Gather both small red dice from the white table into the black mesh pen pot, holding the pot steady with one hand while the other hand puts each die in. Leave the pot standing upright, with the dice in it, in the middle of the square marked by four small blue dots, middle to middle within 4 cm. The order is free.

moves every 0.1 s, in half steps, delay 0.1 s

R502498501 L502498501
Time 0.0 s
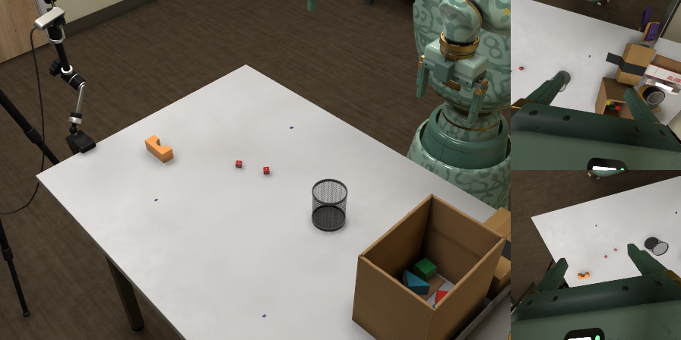C542 R516669583501600500564500423110e529634652 L590685489501600500567499426110e659647487

R500504500 L500504500
R498518499e500506500 L500516500e501502498
R498534499e502512501 L498532499e503510497
R494548498501500498500e500522500 L498546499501500498500e501522493
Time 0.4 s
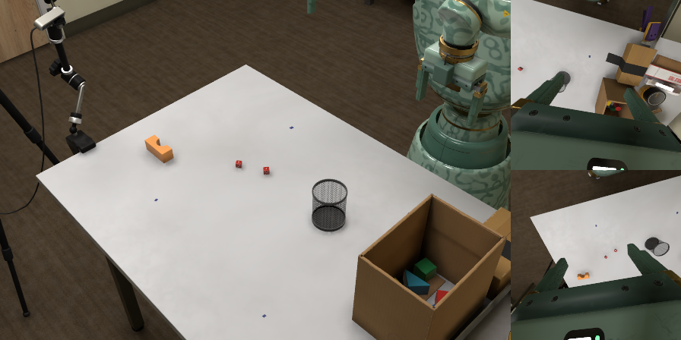C542 R516672583501600500564500423110e529634652 L590687489501600500567499426110e659647487

R491562495e490540497 L498554499e501532490
R498554496e482554500 L500550500e502536488
R501542498e481552497 L500538500e501532490
R497544497501500498500e482550493 L502534501e501530490
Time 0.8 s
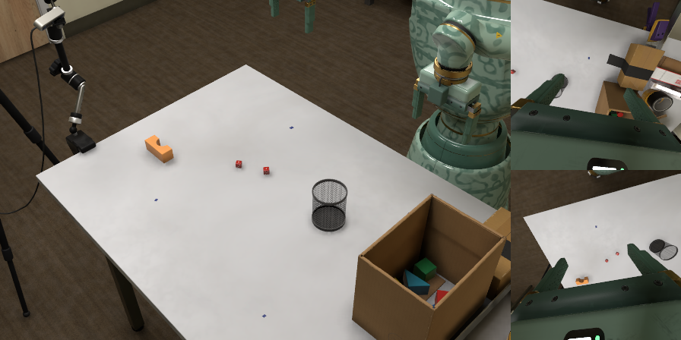C542 R514684582501600500564500423110e527643652 L589699488502600500567499426110e659654485

R491556492504500495500e482550487 L502538501e501532490
R488560490504500495500e483550483 L500538500e501532490
R489562488504500495500e481552482 L500538500e499534489
R488566490504500495500e480556480 L503540503e500536487
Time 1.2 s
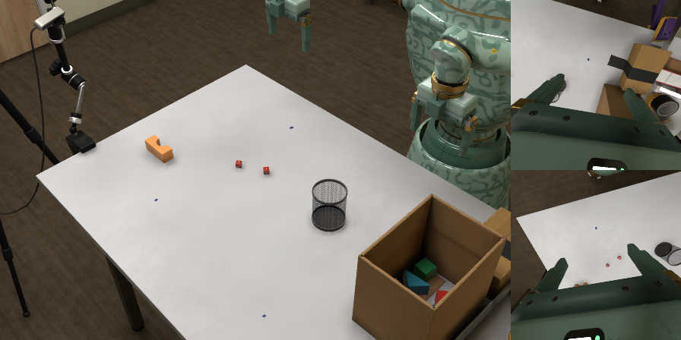C542 R512696580504600503564500423110e523654649 L589707488502600500567499426110e659661483

R486570488504500495500e478558479 L503540503e502536488
R488562490504500495500e480556480 L503536503e502532488
R492544494504500495500e485546484 L503524503e501526493
R497520497 L503508503499500502500e504510498
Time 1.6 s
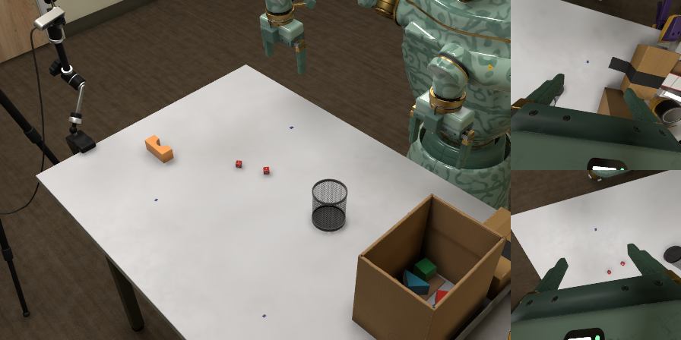C542 R509712578508599506564500423110e518668644 L589716488501600500567499426110e660670480

L503498503
hold
hold
R498504499
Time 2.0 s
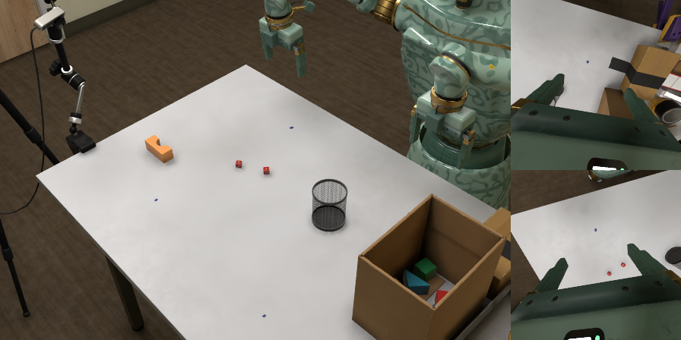C542 R509712578508599507564500423110e517669644 L590716489501600500567499426110e660669480

R500502500500500500460
R500500500500498500460 L500500503502494501500
R497502497499496502460 L497504503506486502500
R494506492499494502469 L493508502510480503500
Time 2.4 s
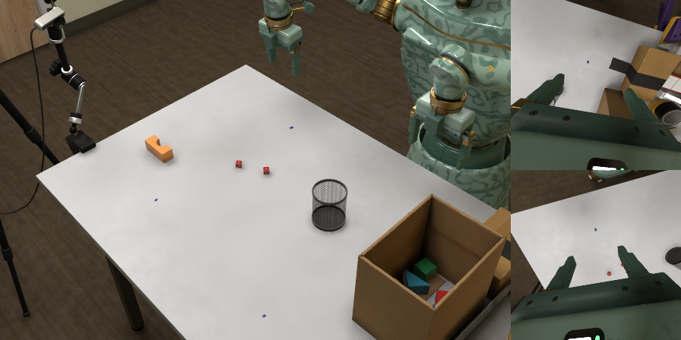C542 R509712577508599507564500424069e517669644 L590716489500600501569500428110e660670480

R491508489500494500500 L490510502513476506500
R488510487500492500500 L487510502515474507500
R485512487499488502500 L487512502516472506500
R485514484497486500500 L485512503518470507500
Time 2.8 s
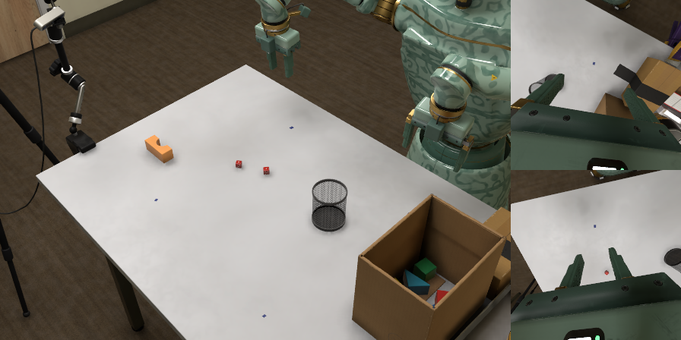C542 R506715574507600507570500428046e516671641 L587719490495599512583511445110e661672479

R484514481497486500500 L483512501518468507500
R483514480499486502500 L483512501518468507500
R483514480499484502500 L486514501518470507500
R483514483497484503500 L486512501519470508500
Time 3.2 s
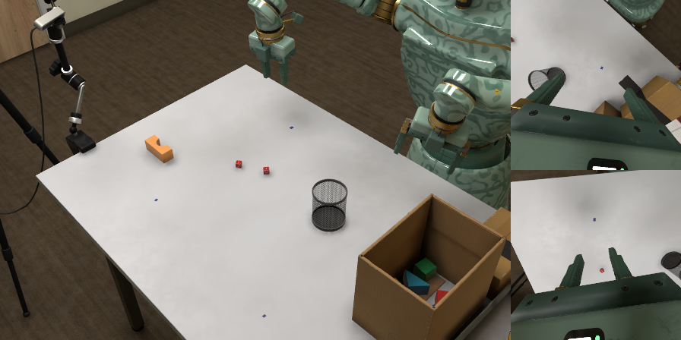C542 R502718570506600506577499437046e515675636 L583722490486596523592521468110e663676477

R483516486497486503500 L483510501519470508500
R485516484497486500500 L482512503519470508500
R484516481497486500500 L480512502519470508500
R484516481499486502500 L480512502519470508500
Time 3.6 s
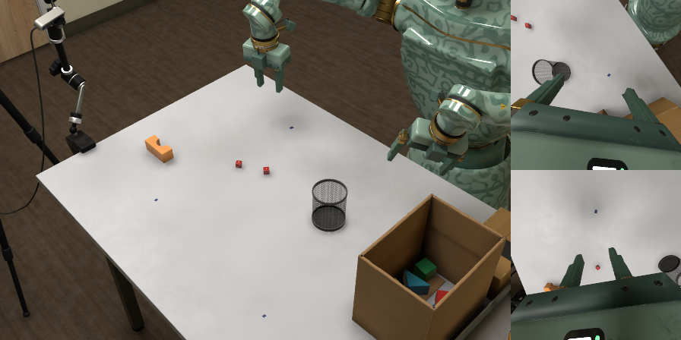C542 R498722566505600505584498446046e514678633 L579725491474591532595530493110e665680475

R483514483499486502500 L482512500519470508500
R481516482499486502500 L480512502519470508500
R481518479497484503500 L477510502519470508500
R481518479496484502500 L476510503521472510500
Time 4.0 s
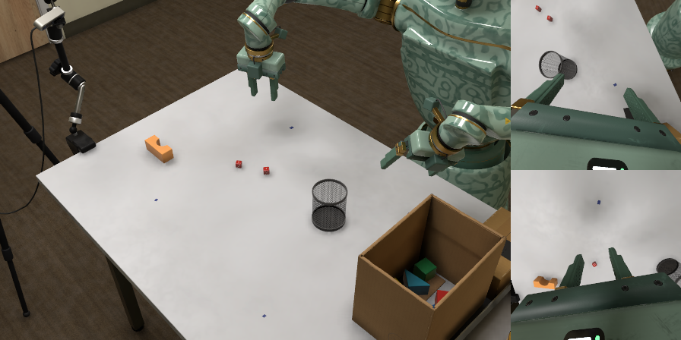C542 R494725561504600505589499455046e513682628 L574728491461584537592534519110e667684474

R481518482497486500500 L476510503521472510500
R481516482499486502500 L476510501521472510500
R483518480499486502500 L473508501521472510500
R481520479497486503500 L473508501522472508500
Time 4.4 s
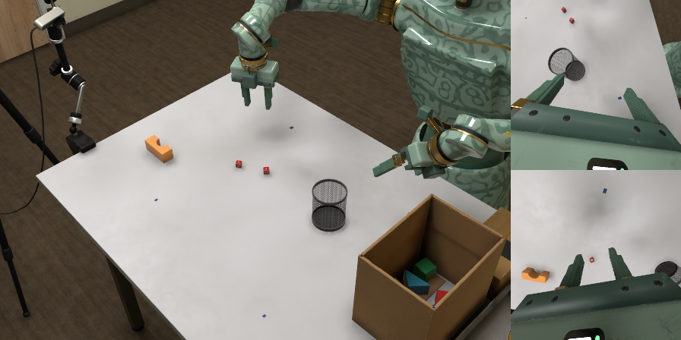C542 R490729558503600504593499464046e513685624 L569730492449576540584535541110e669687473

R480524480496486502500 L474506499523472509500
R481526479497486500500 L474508499522472511500
R481528479499486502500 L474508499522472511500e506510500
R481526476497486503500 L472510499521472510500
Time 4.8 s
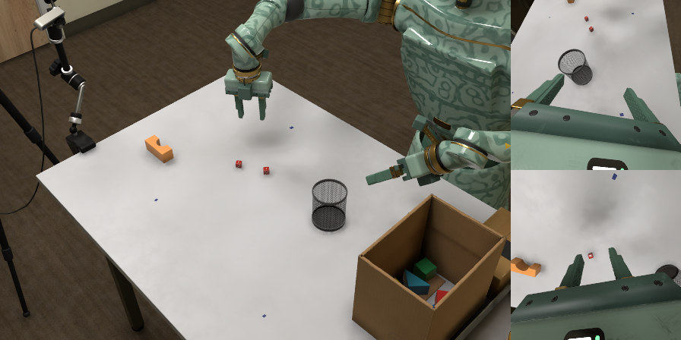C542 R486735552502600503597498476046e514690617 L562732492434564539569531565110e670691473

R481524479497486503500 L472510499522472511500
R481530479499486502500 L472514502522474511500
R481532476499488502500 L473512501522474511500
R483532480499490502500 L473508501522474511500
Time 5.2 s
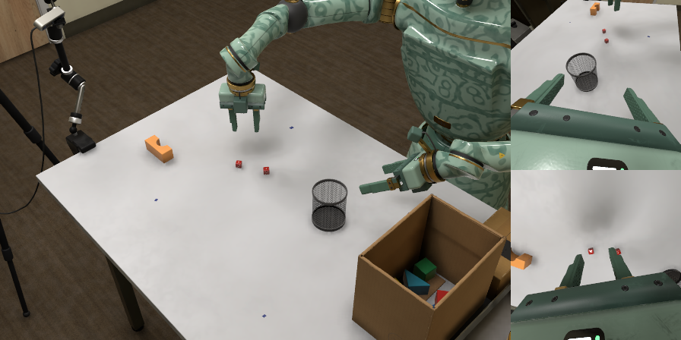C542 R481742547501600502599499486046e516695610 L555734492422552534552523582110e670694472

R482530484499490502500 L473506501522474511500
R483528486496492502500 L472506499522474514500
R486526486497494503500 L470506498522474514500
R489522488499496502500 L473506498521476512500
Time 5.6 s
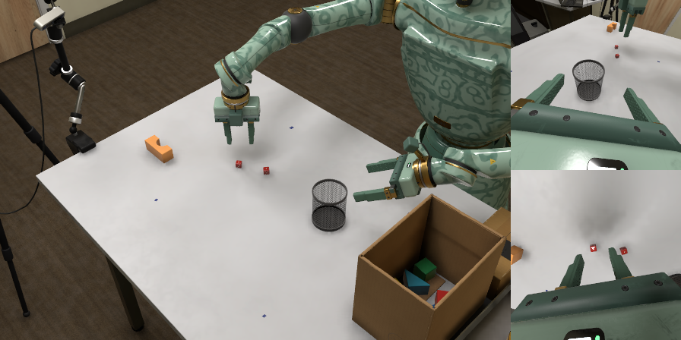C542 R478748544501600501600499492046e519699604 L548736491412539526533512594110e667696472

R493520489 L477506499518478510500
R495516493 L480506499516482509500
R497510495 L483504499515484507500
R498508496 L488504498509488505500
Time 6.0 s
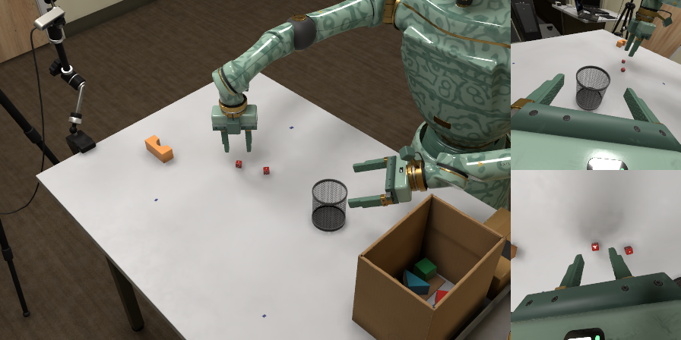C542 R476752542501600501600499493046e521701600 L544737491407531518520502598110e663694473

R500508497 L494500500
hold
R500500500 L499498502500500500500
hold
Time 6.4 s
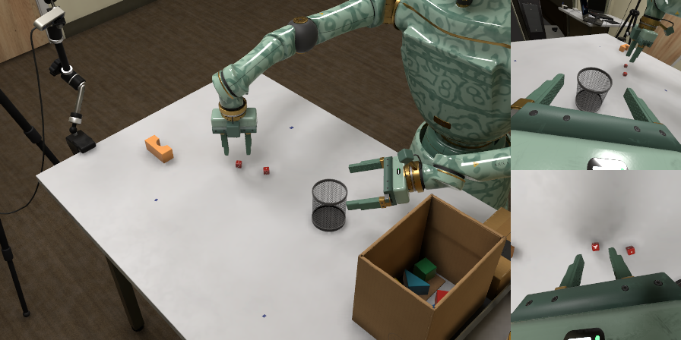C542 R476754541501600501600499493046e522701598 L542737491406529516516499599110e661693473

hold
hold
R502498501500498500500
L503498503
hold
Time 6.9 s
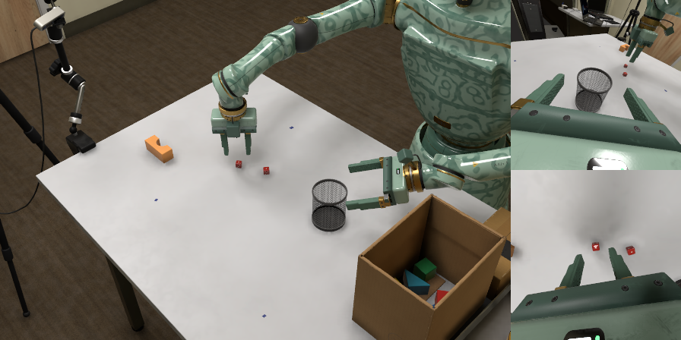C542 R476754541501600501600499493046e522701598 L542737491406529516516499599110e661693473

hold
R500504500500504500500 L496514502
R500508500500508500500 L489532504
R500514500500512500500 L479546506
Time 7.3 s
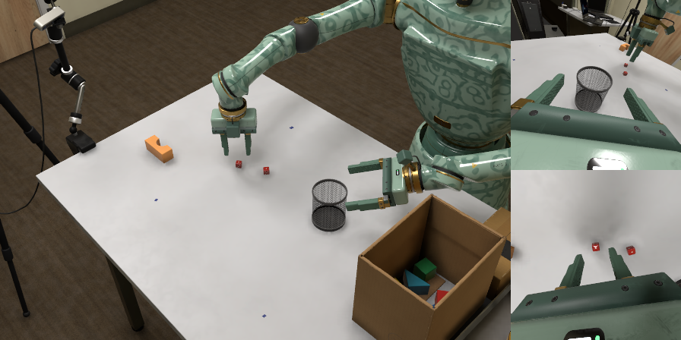C542 R476755541501600501600499491046e522702598 L541741491406529516516499599110e659695473

R499520502499514502500 L475550508
R499526502499514502500 L472546508
R499530502500512500500 L471540507
R500528500 L471532504
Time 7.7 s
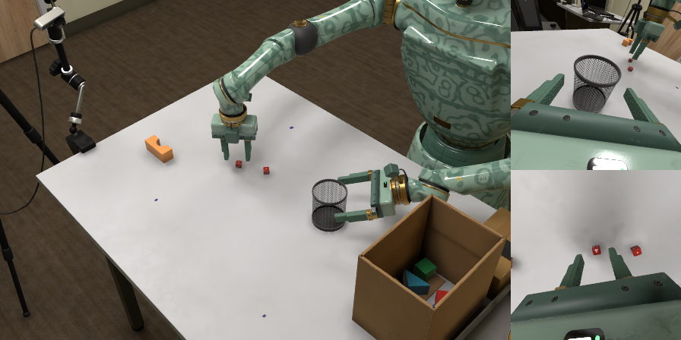C542 R476759541500600500598500482046e522704599 L536750493406529516516499599110e654702473

R500524500 L472526505
R500516500 L482516503
R500510500 L489506501
hold
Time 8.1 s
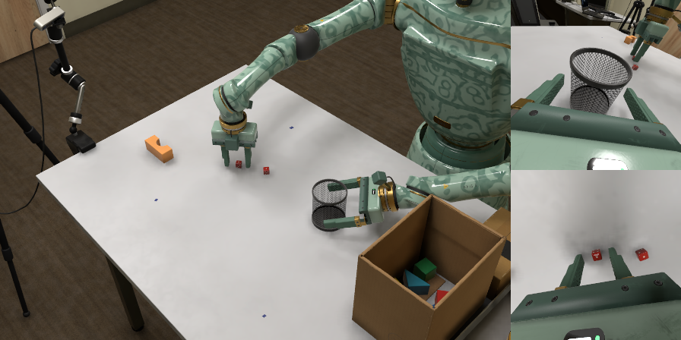C542 R475764541501600500598499480046e523707597 L530755493406529516516499599110e649709475

hold
R502498501
hold
hold
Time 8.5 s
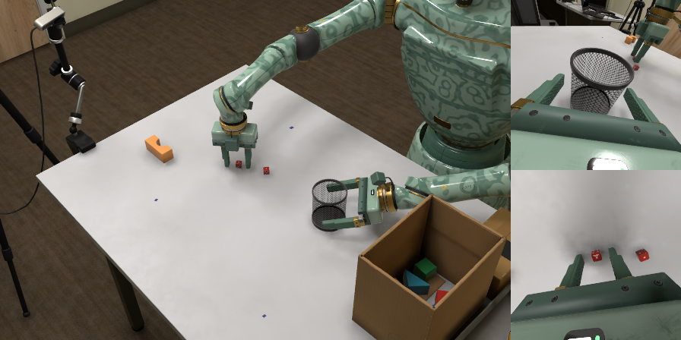C542 R476765541501600500598499480046e523707597 L530755493406529516516499599110e648710475

hold
hold
hold
R502496501
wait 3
R502498501500500500463 L502498501502500501461
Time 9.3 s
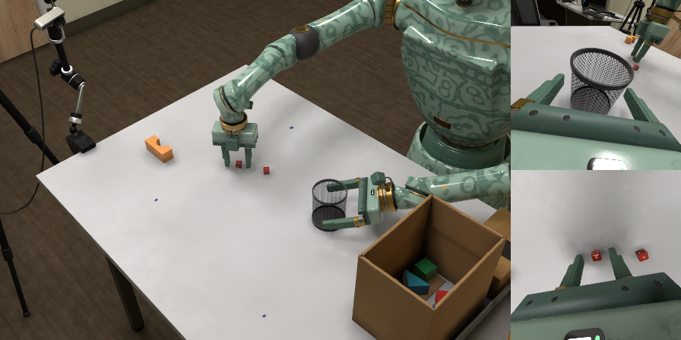C542 R476765541501600500598499480046e523707597 L530755493406529516516499599110e648710475

hold
hold
hold
R503486500 L498490506
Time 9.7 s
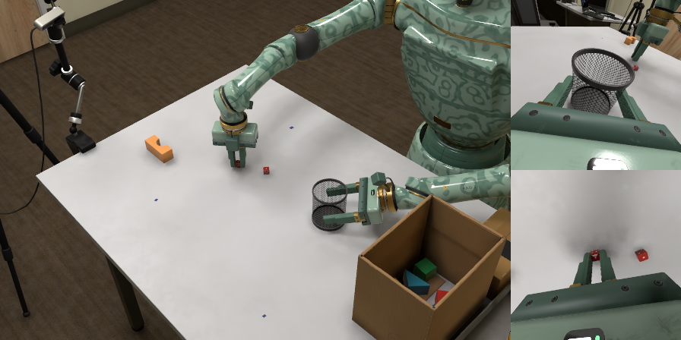C542 R476765541501600500598499480015e523707597 L530755493406529516516499599079e648710475

R507464498500500500494 L494474513
R514438493500502500504 L487462528499500502500
R522416490 L480466546
R533406483500506500500 L474478559
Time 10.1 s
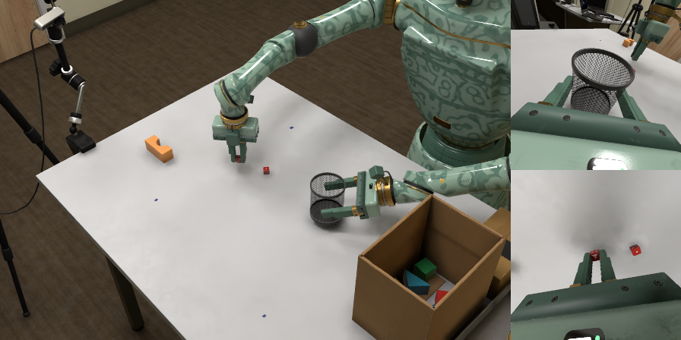C542 R477758540501600500598500480015e522704598 L528751496405528516516499599079e645704475

R542406475500512500500 L471490565
R554416467500520500500 L475500563
R567432458500526500500e518456479 L481510557e448478527
R573456454501532498500 L488518542e459494520
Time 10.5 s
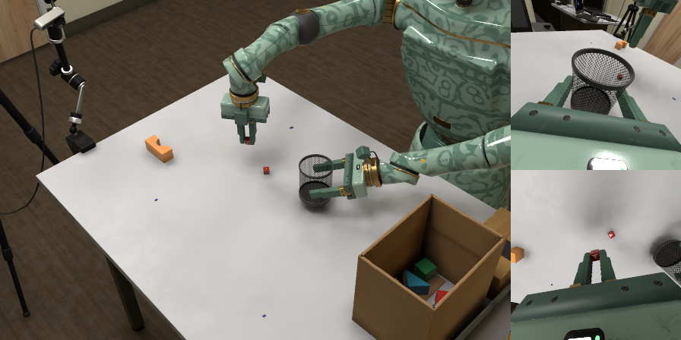C542 R487736534500600500595500468015e524692596 L522749511405528516516499599079e631694482

R576476454501536498500 L492528525e475512511
R577488453500536500500 L497524510e488520505
R576492454500536500500 L500514506e496514502
R576496454498536499500 L503504503e500506500
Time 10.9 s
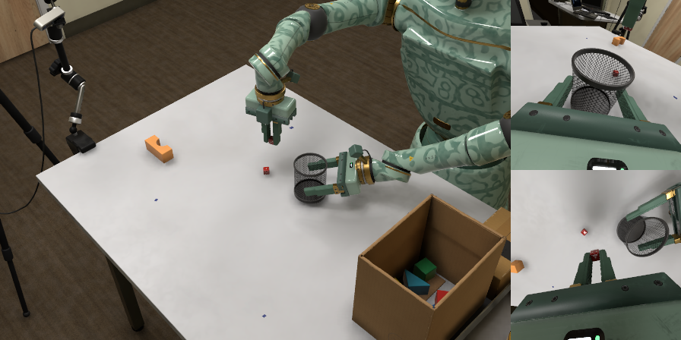C542 R503732523500600501583500445015e530688590 L520754515405529516516499599079e627697484

R574500450498536499500 Le500502500
R567504455498532499500
R554514467500524500500
R532518480500514500500
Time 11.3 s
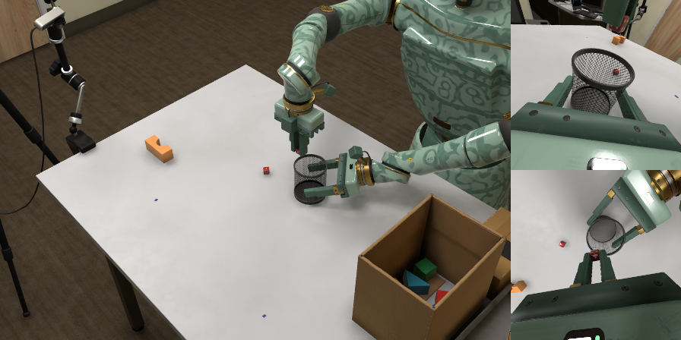C542 R517732515501600500569500427015e536687584 L520755515405529516516499599079e627697484

R512514492
R503508500499502502500
hold
hold
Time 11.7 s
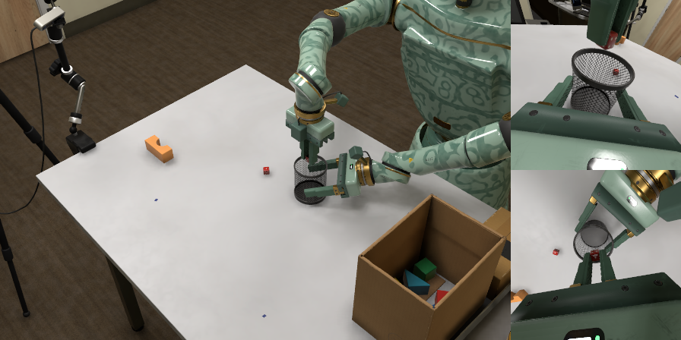C542 R521735512500600500563500423015e537688582 L520755515405529516516499599079e627697484

hold
R499518502
R499538502
R499554502
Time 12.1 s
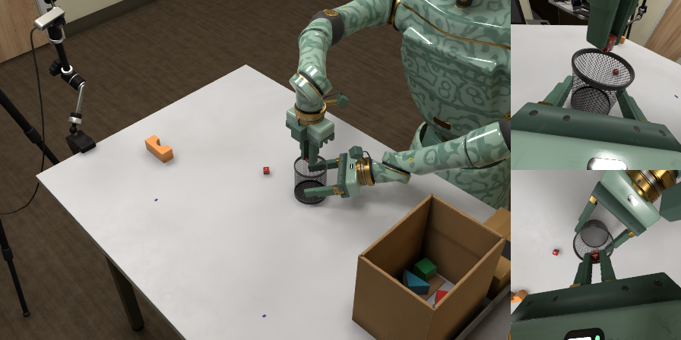C542 R521737512500600500563500423015e537689582 L520755515405529516516499599079e627697484

R499562502498500499500
R499566502
R502564501
R502556501
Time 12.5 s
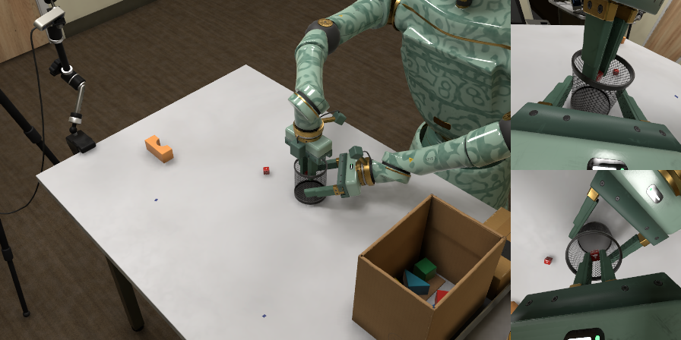C542 R520752512501600500563499423015e534698583 L520755515405529516516499599079e627697484

R502546501
R502528501
R502512501
hold
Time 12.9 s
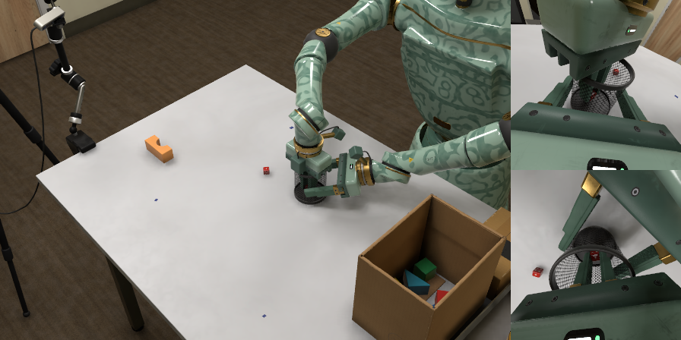C542 R521761512501600500563499423015e534702584 L520755515405529516516499599079e627697484

hold
R502498501500500500515
R502498501500500500509
hold
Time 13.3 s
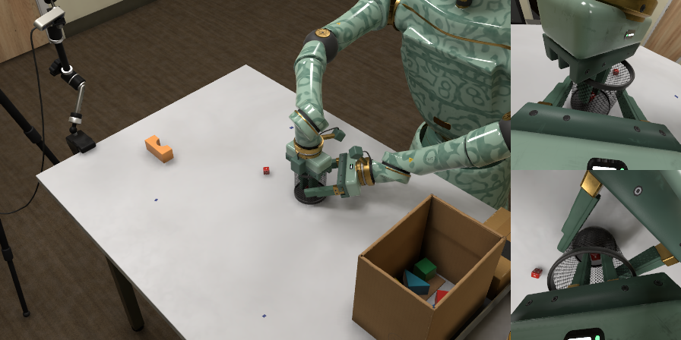C542 R521761512501600500563499423028e534702584 L520755515405529516516499599079e627697484

hold
R500494500
R500478500
R502456501e504470498
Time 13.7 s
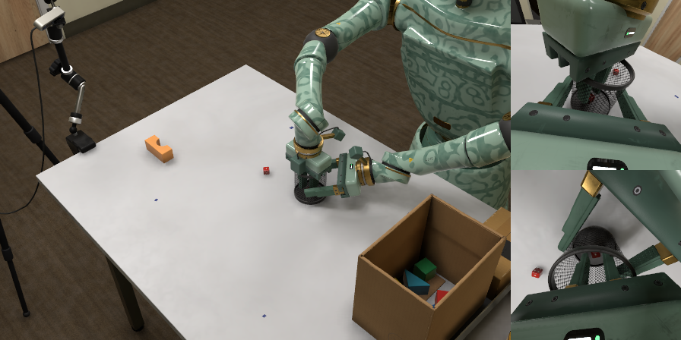C542 R520760512501600500563499423024e534702584 L520755515405529516516499599079e627697484

R499428502e507456498
R499406502e510450495
R499400502
R499406502 L500498500
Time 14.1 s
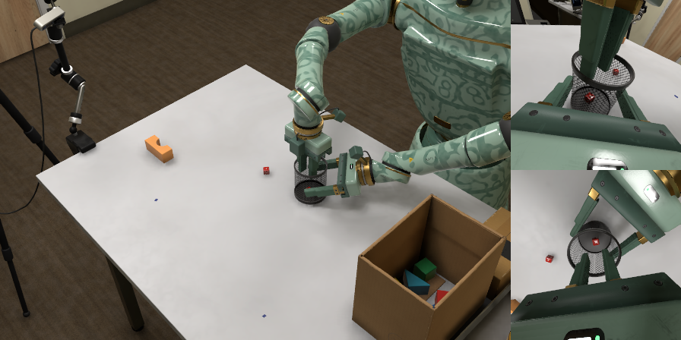C542 R520744512501600499563499423024e535694583 L520755515405529516516499599079e627697484

R488422511500512500500
R476446522502524501500
R467476530502532501500
R463500531500534500500
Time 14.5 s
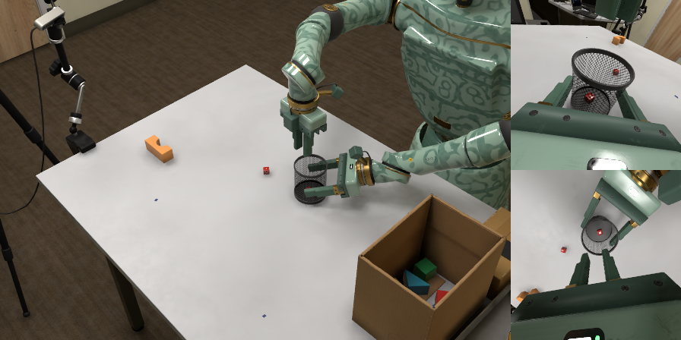C542 R517730515500600500554500416024e536686584 L520755515405529516516499599079e627697484

R463508534500534500500
R465510536500534500500
R465514536500534500500
R462522536500534500500
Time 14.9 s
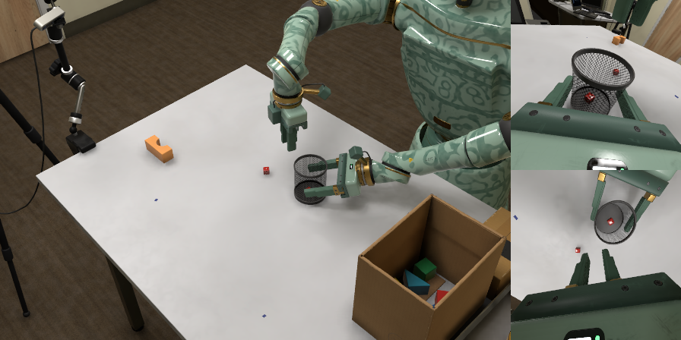C542 R507732524500600500527500404024e529685592 L520755515405529516516499599079e628697484

R456534536500534500500
R456546536500532500500
R459560536500528500500
R467566532500520500500e475524529
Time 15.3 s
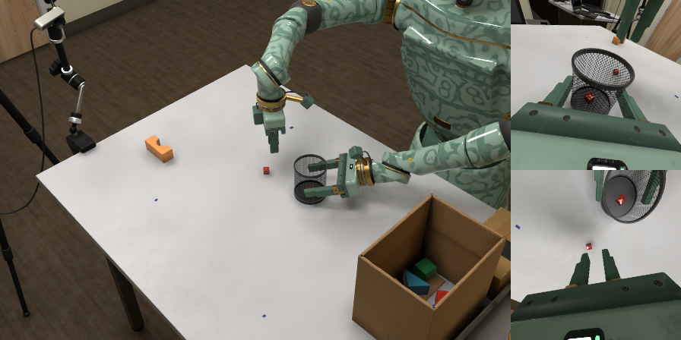C542 R499741530500600500506500400024e524688597 L520755515405529516516499599079e627697484

R477558527500512500500e482522521
R484542518e488520514
R494522508
R497512503
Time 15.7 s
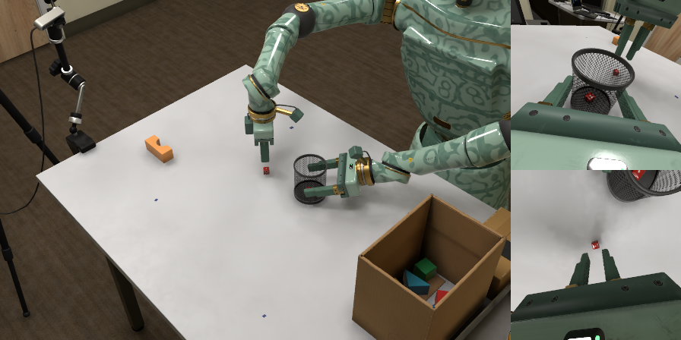C542 R494753535500600500498500400024e520694602 L520755515405529516516499599079e627697484

R500502500500500500500
hold
hold
R502498501
R502500501500500500522
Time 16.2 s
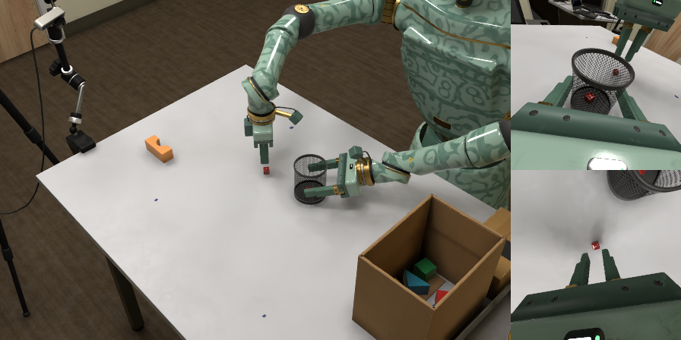C542 R494753535500600500498500400024e520694602 L520755515405529516516499599079e627697484

R502508501500496500500
R502520501500490500500
R503532500500488500500
R503538500500486500500
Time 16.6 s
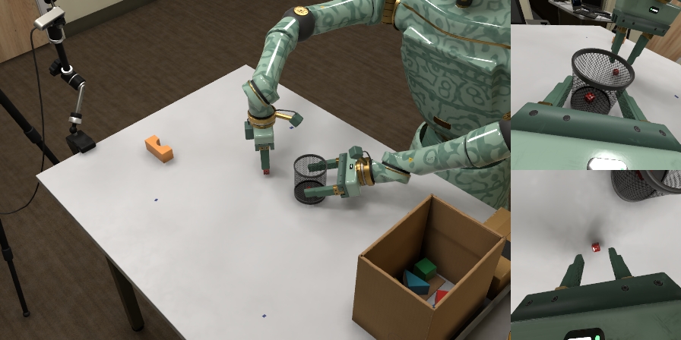C542 R494756535501600500503500400046e520696602 L520755515405529516516499599079e627697484

R502536501
R500530500
R502520501
R502508501
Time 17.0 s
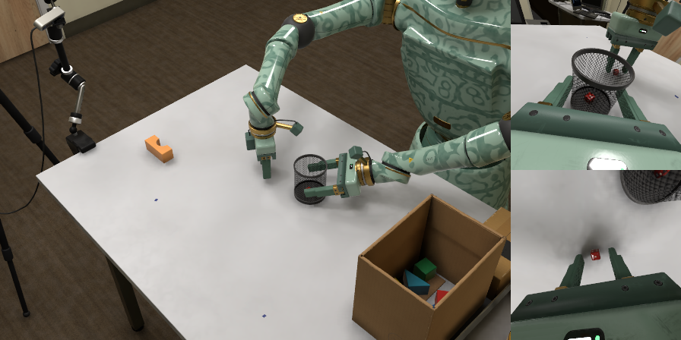C542 R494764535501600500508500400046e520700601 L520755515405529516516499599079e627697484

R500502503
hold
hold
hold
R502498501500498500463
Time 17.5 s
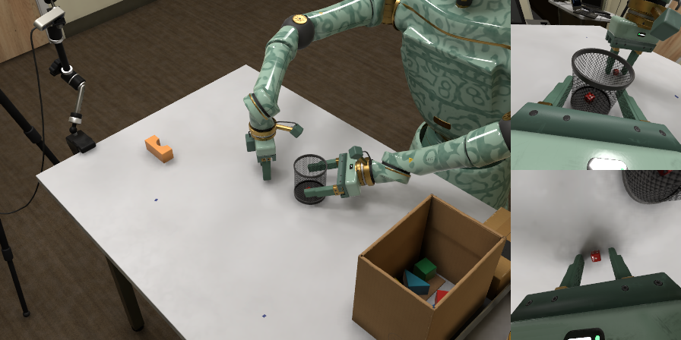C542 R494765535501600500508500400046e520701602 L520755515405529516516499599079e627697484

hold
hold
hold
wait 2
R501486498499500502504
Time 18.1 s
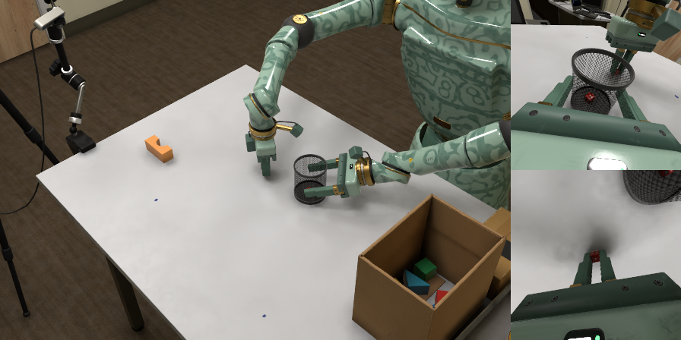C542 R494765535501600500509500400015e520701602 L520755515405529516516499599079e627697484

R503466497
R501440498
R502416501
R504402501
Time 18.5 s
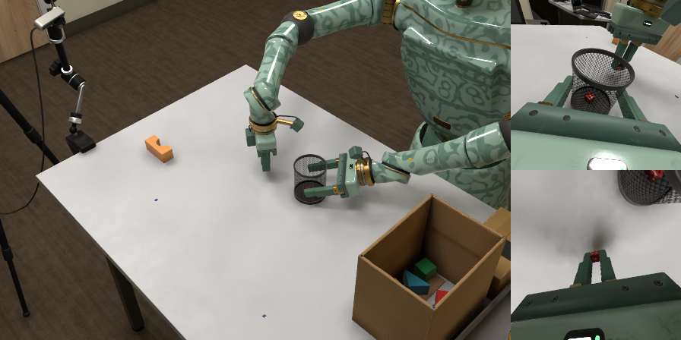C542 R494756535500600500509500400015e520695602 L520755515405529516516499599079e627697484

R510402501
R523412488501496498500
R543428471501490498500
R563450454500484500500
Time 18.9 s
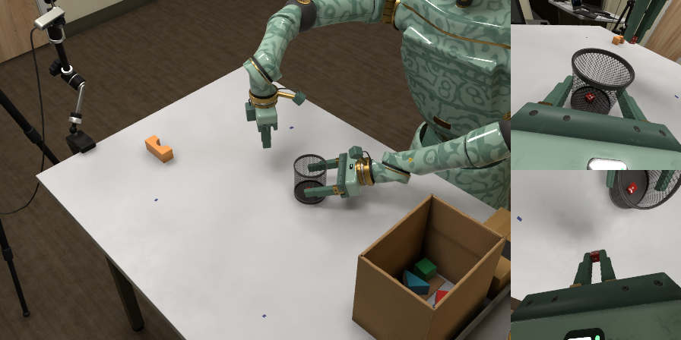C542 R498736533501600500511500401015e523686599 L520755515405529516516499599079e627697484

R572474446500480500500e536482457
R575492446500480500500e538490456
R577500447500480500500
R569506456498482499500
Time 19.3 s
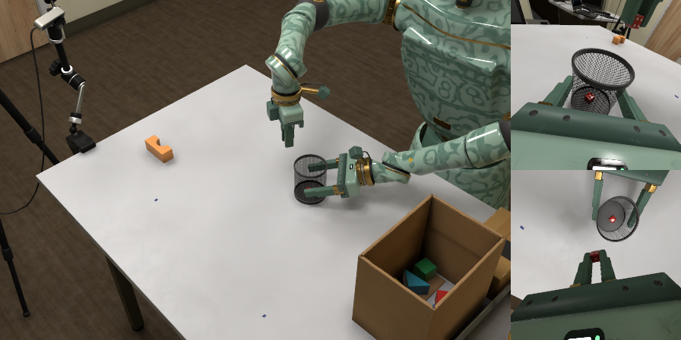C542 R513732521500600500525500403015e531684590 L520755515405529516516499599079e627697484

R554516467498486499500
R535520480500492500500
R518514491
R507506498
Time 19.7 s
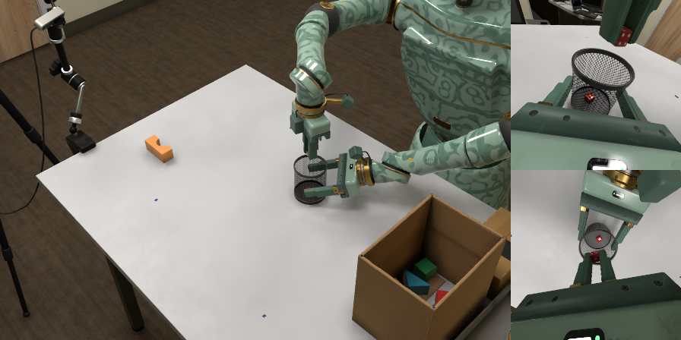C542 R523735515501600500533500406015e535686585 L520755515405529516516499599079e627697484

hold
hold
hold
R503516503
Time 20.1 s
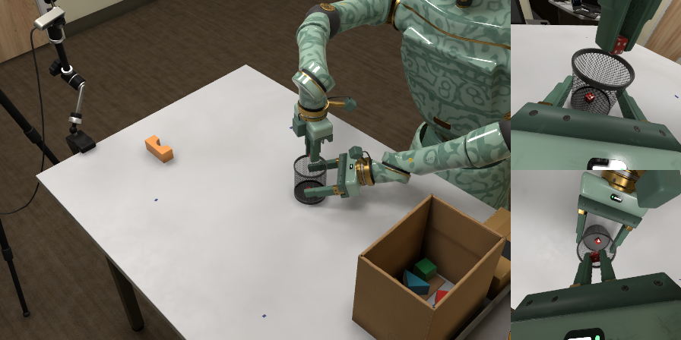C542 R523736515501600500533500406015e535686585 L520755515405529516516499599079e627697484

R503536503
R504554501
R503562500
R503562500
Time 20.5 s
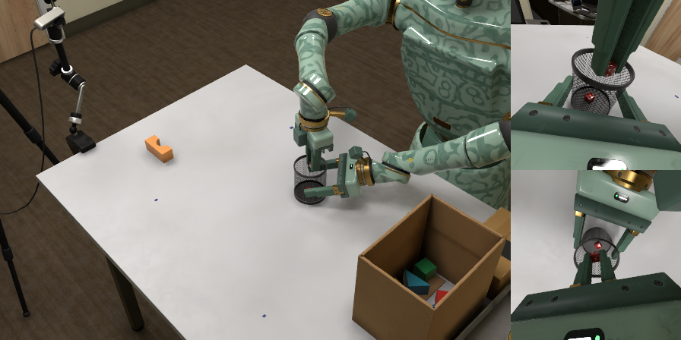C542 R524747515501600500533500406015e533691586 L520755515405529516516499599079e627697484

R503556500497500500500
R502548501
R500538503
R499524502
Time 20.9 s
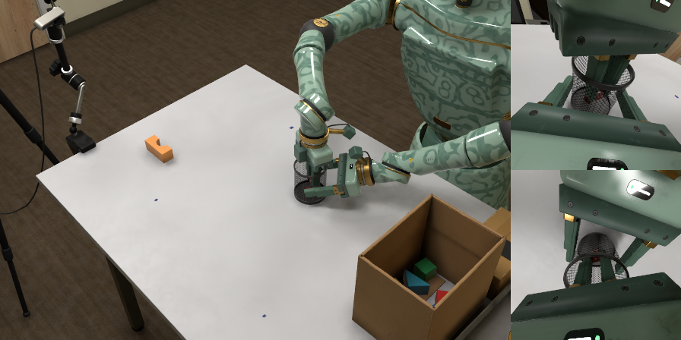C542 R524757515501600499533499406015e531696586 L520755515405529516516499599079e627697484

R499512502
hold
hold
hold
R502498501500500500514
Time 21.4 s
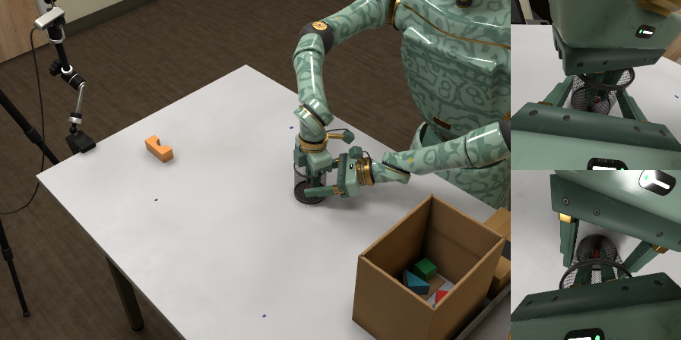C542 R524759515501600499533499406015e531698586 L520755515405529516516499599079e627697484

R502498501500500500509
hold
hold
R501486498
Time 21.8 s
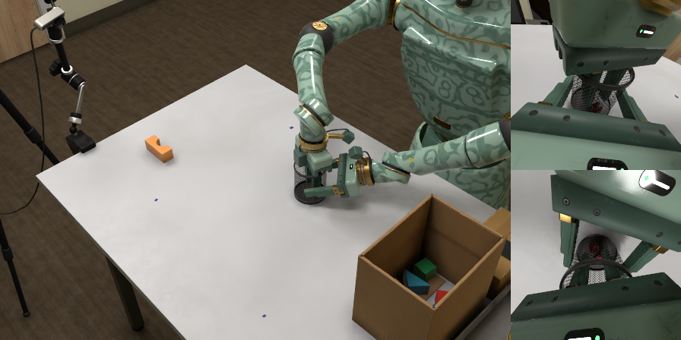C542 R524759515501600499533499406024e531698586 L520755515405529516516499599079e627697484

R501468498
R503440500
R502414501
R502402501e515444497
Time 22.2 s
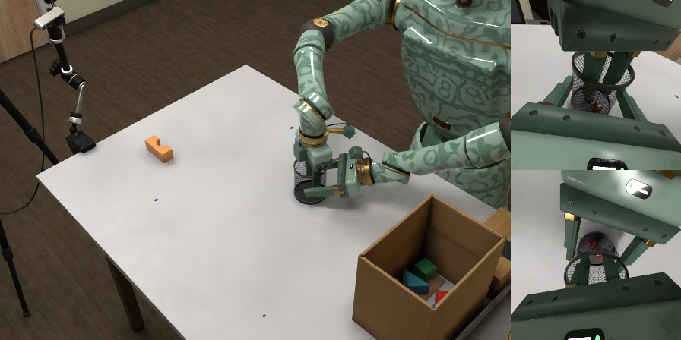C542 R524753514501600499533499406024e531695586 L520755515405529516516499599079e627697484

R504400501e521444494
R503408515e505448510 L497490500
R496424541500504500500 L491474498
R487440568501510498500 L477466491
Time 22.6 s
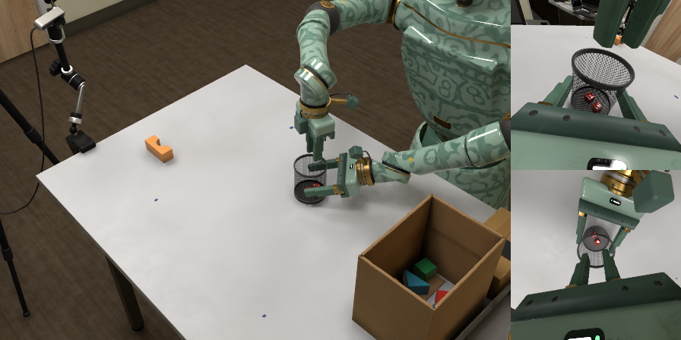C542 R524730517500600499533499406024e532681590 L520754515405529516516499599079e627695484

R486452585501512498500 L462464480
R485466595500512500500 L448476472
R484474599501512498500 L438486465
R483474601501512498500 L438498465
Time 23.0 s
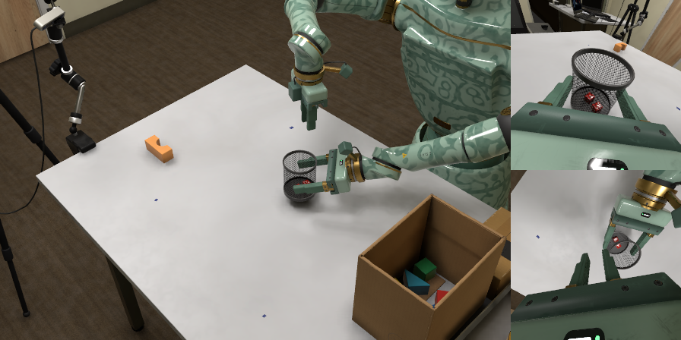C542 R521721535500600498525498403024e522673610 L510748510406529516517499599079e624699486

R484472599503514500500 L449512470499498502500
R487476586503512500500 L467526480
R491482566501508498500 L484534491500498500500
R495488546501506498500 L495530496
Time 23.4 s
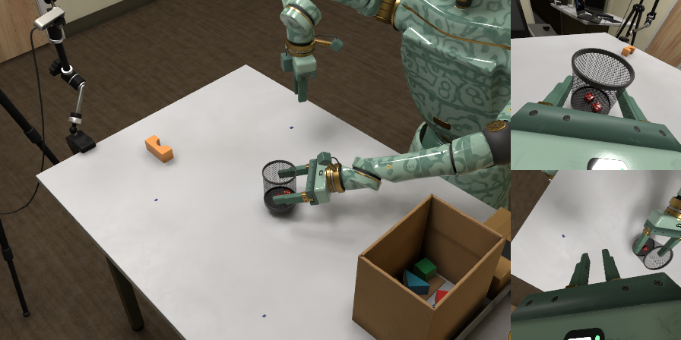C542 R518716552500600498517499401024e519670624 L501751505405529516516500599079e621709488

R498494527 L500516500
R501498511
hold
hold
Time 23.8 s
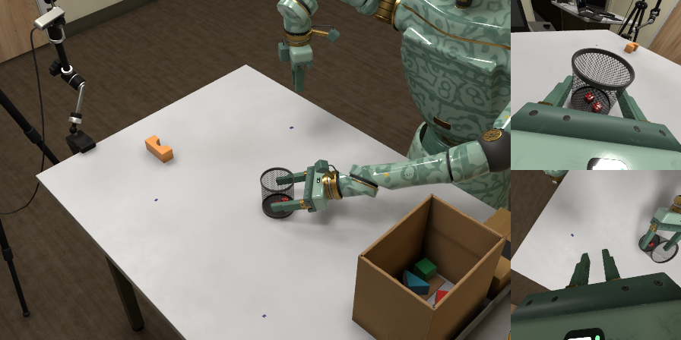C542 R517715558500600499515499401024e518669630 L500755504405529515515499599079e620714489

L502500501500500500531
hold
hold
hold
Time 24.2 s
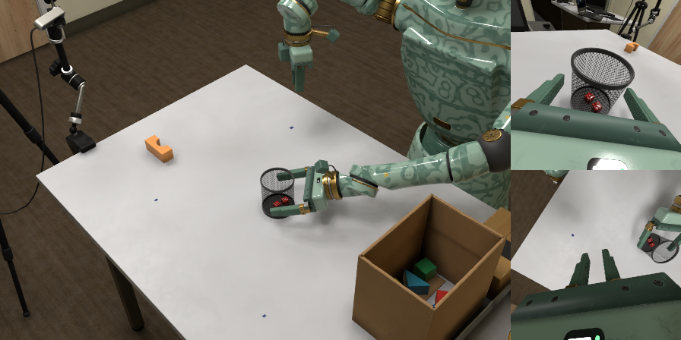C542 R517715558501600499514499401024e518669630 L500755505405529515515499599110e620714489

R502498501 L503496500
L515488497
L534478494
R502498501 L549468492
L557462491
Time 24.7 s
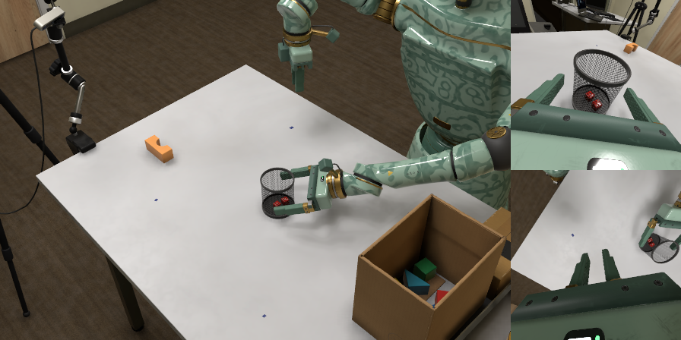C542 R517715559501600499515499401024e518669630 L503753504405529515515499599110e622709487

L562450492
L562442492
L560438494
L558442494
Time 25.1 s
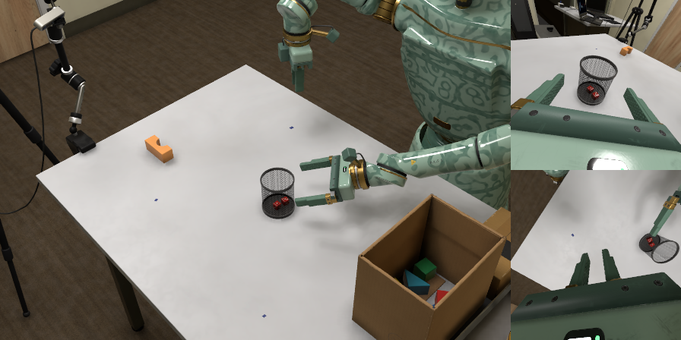C542 R517715559501600499514499401024e518669630 L518742501405529515515499599110e636692480

L548450496
L538460498
L524474499
L513488498
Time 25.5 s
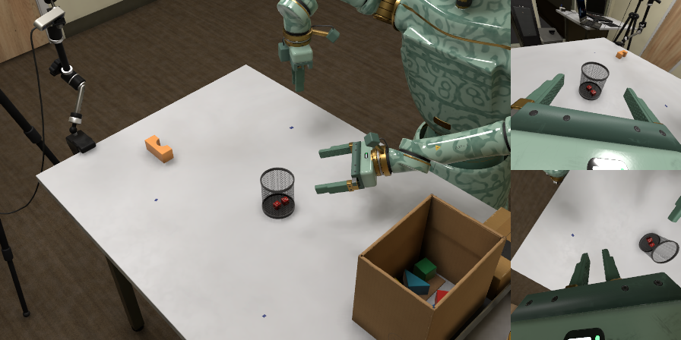C542 R517715559501600499515499401024e518669630 L527732500405529515515499599110e644684478

hold
hold
hold
L502498501
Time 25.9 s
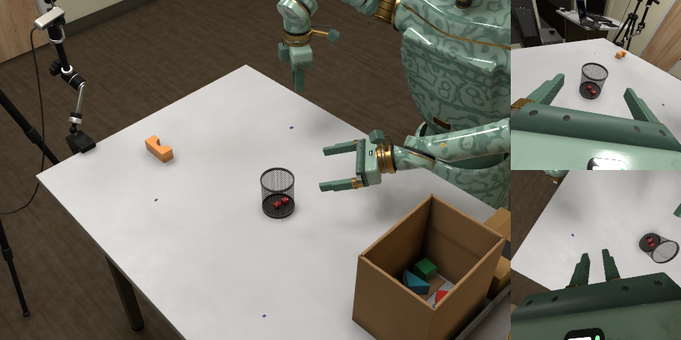C542 R517715559501600499515499401024e518669630 L528731500405529515515499599110e644684478

hold
hold
hold
hold
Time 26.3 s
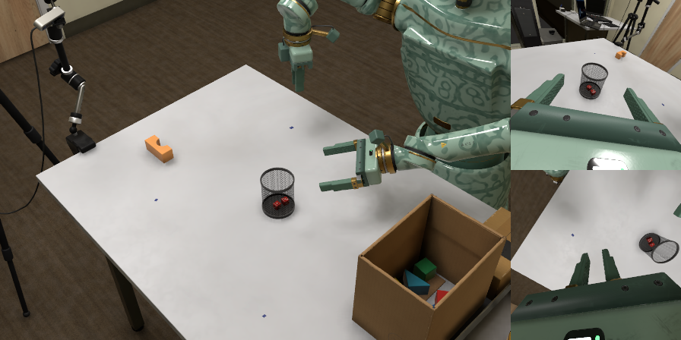C542 R517715559501600499515499401024e518669630 L528731500405529515515499599110e645684478

hold
hold
hold
hold
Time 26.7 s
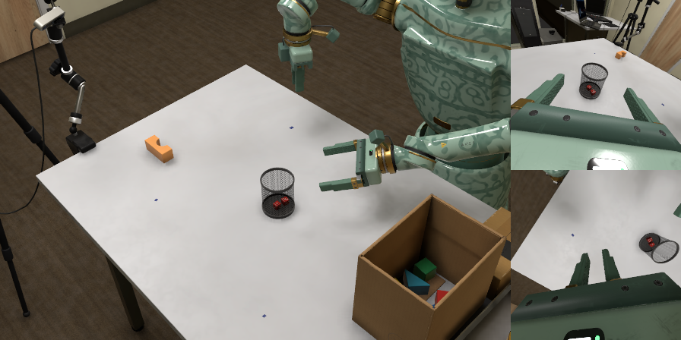C542 R517715559501600499515499401024e518669630 L528731500405529515515499599110e645684478

done
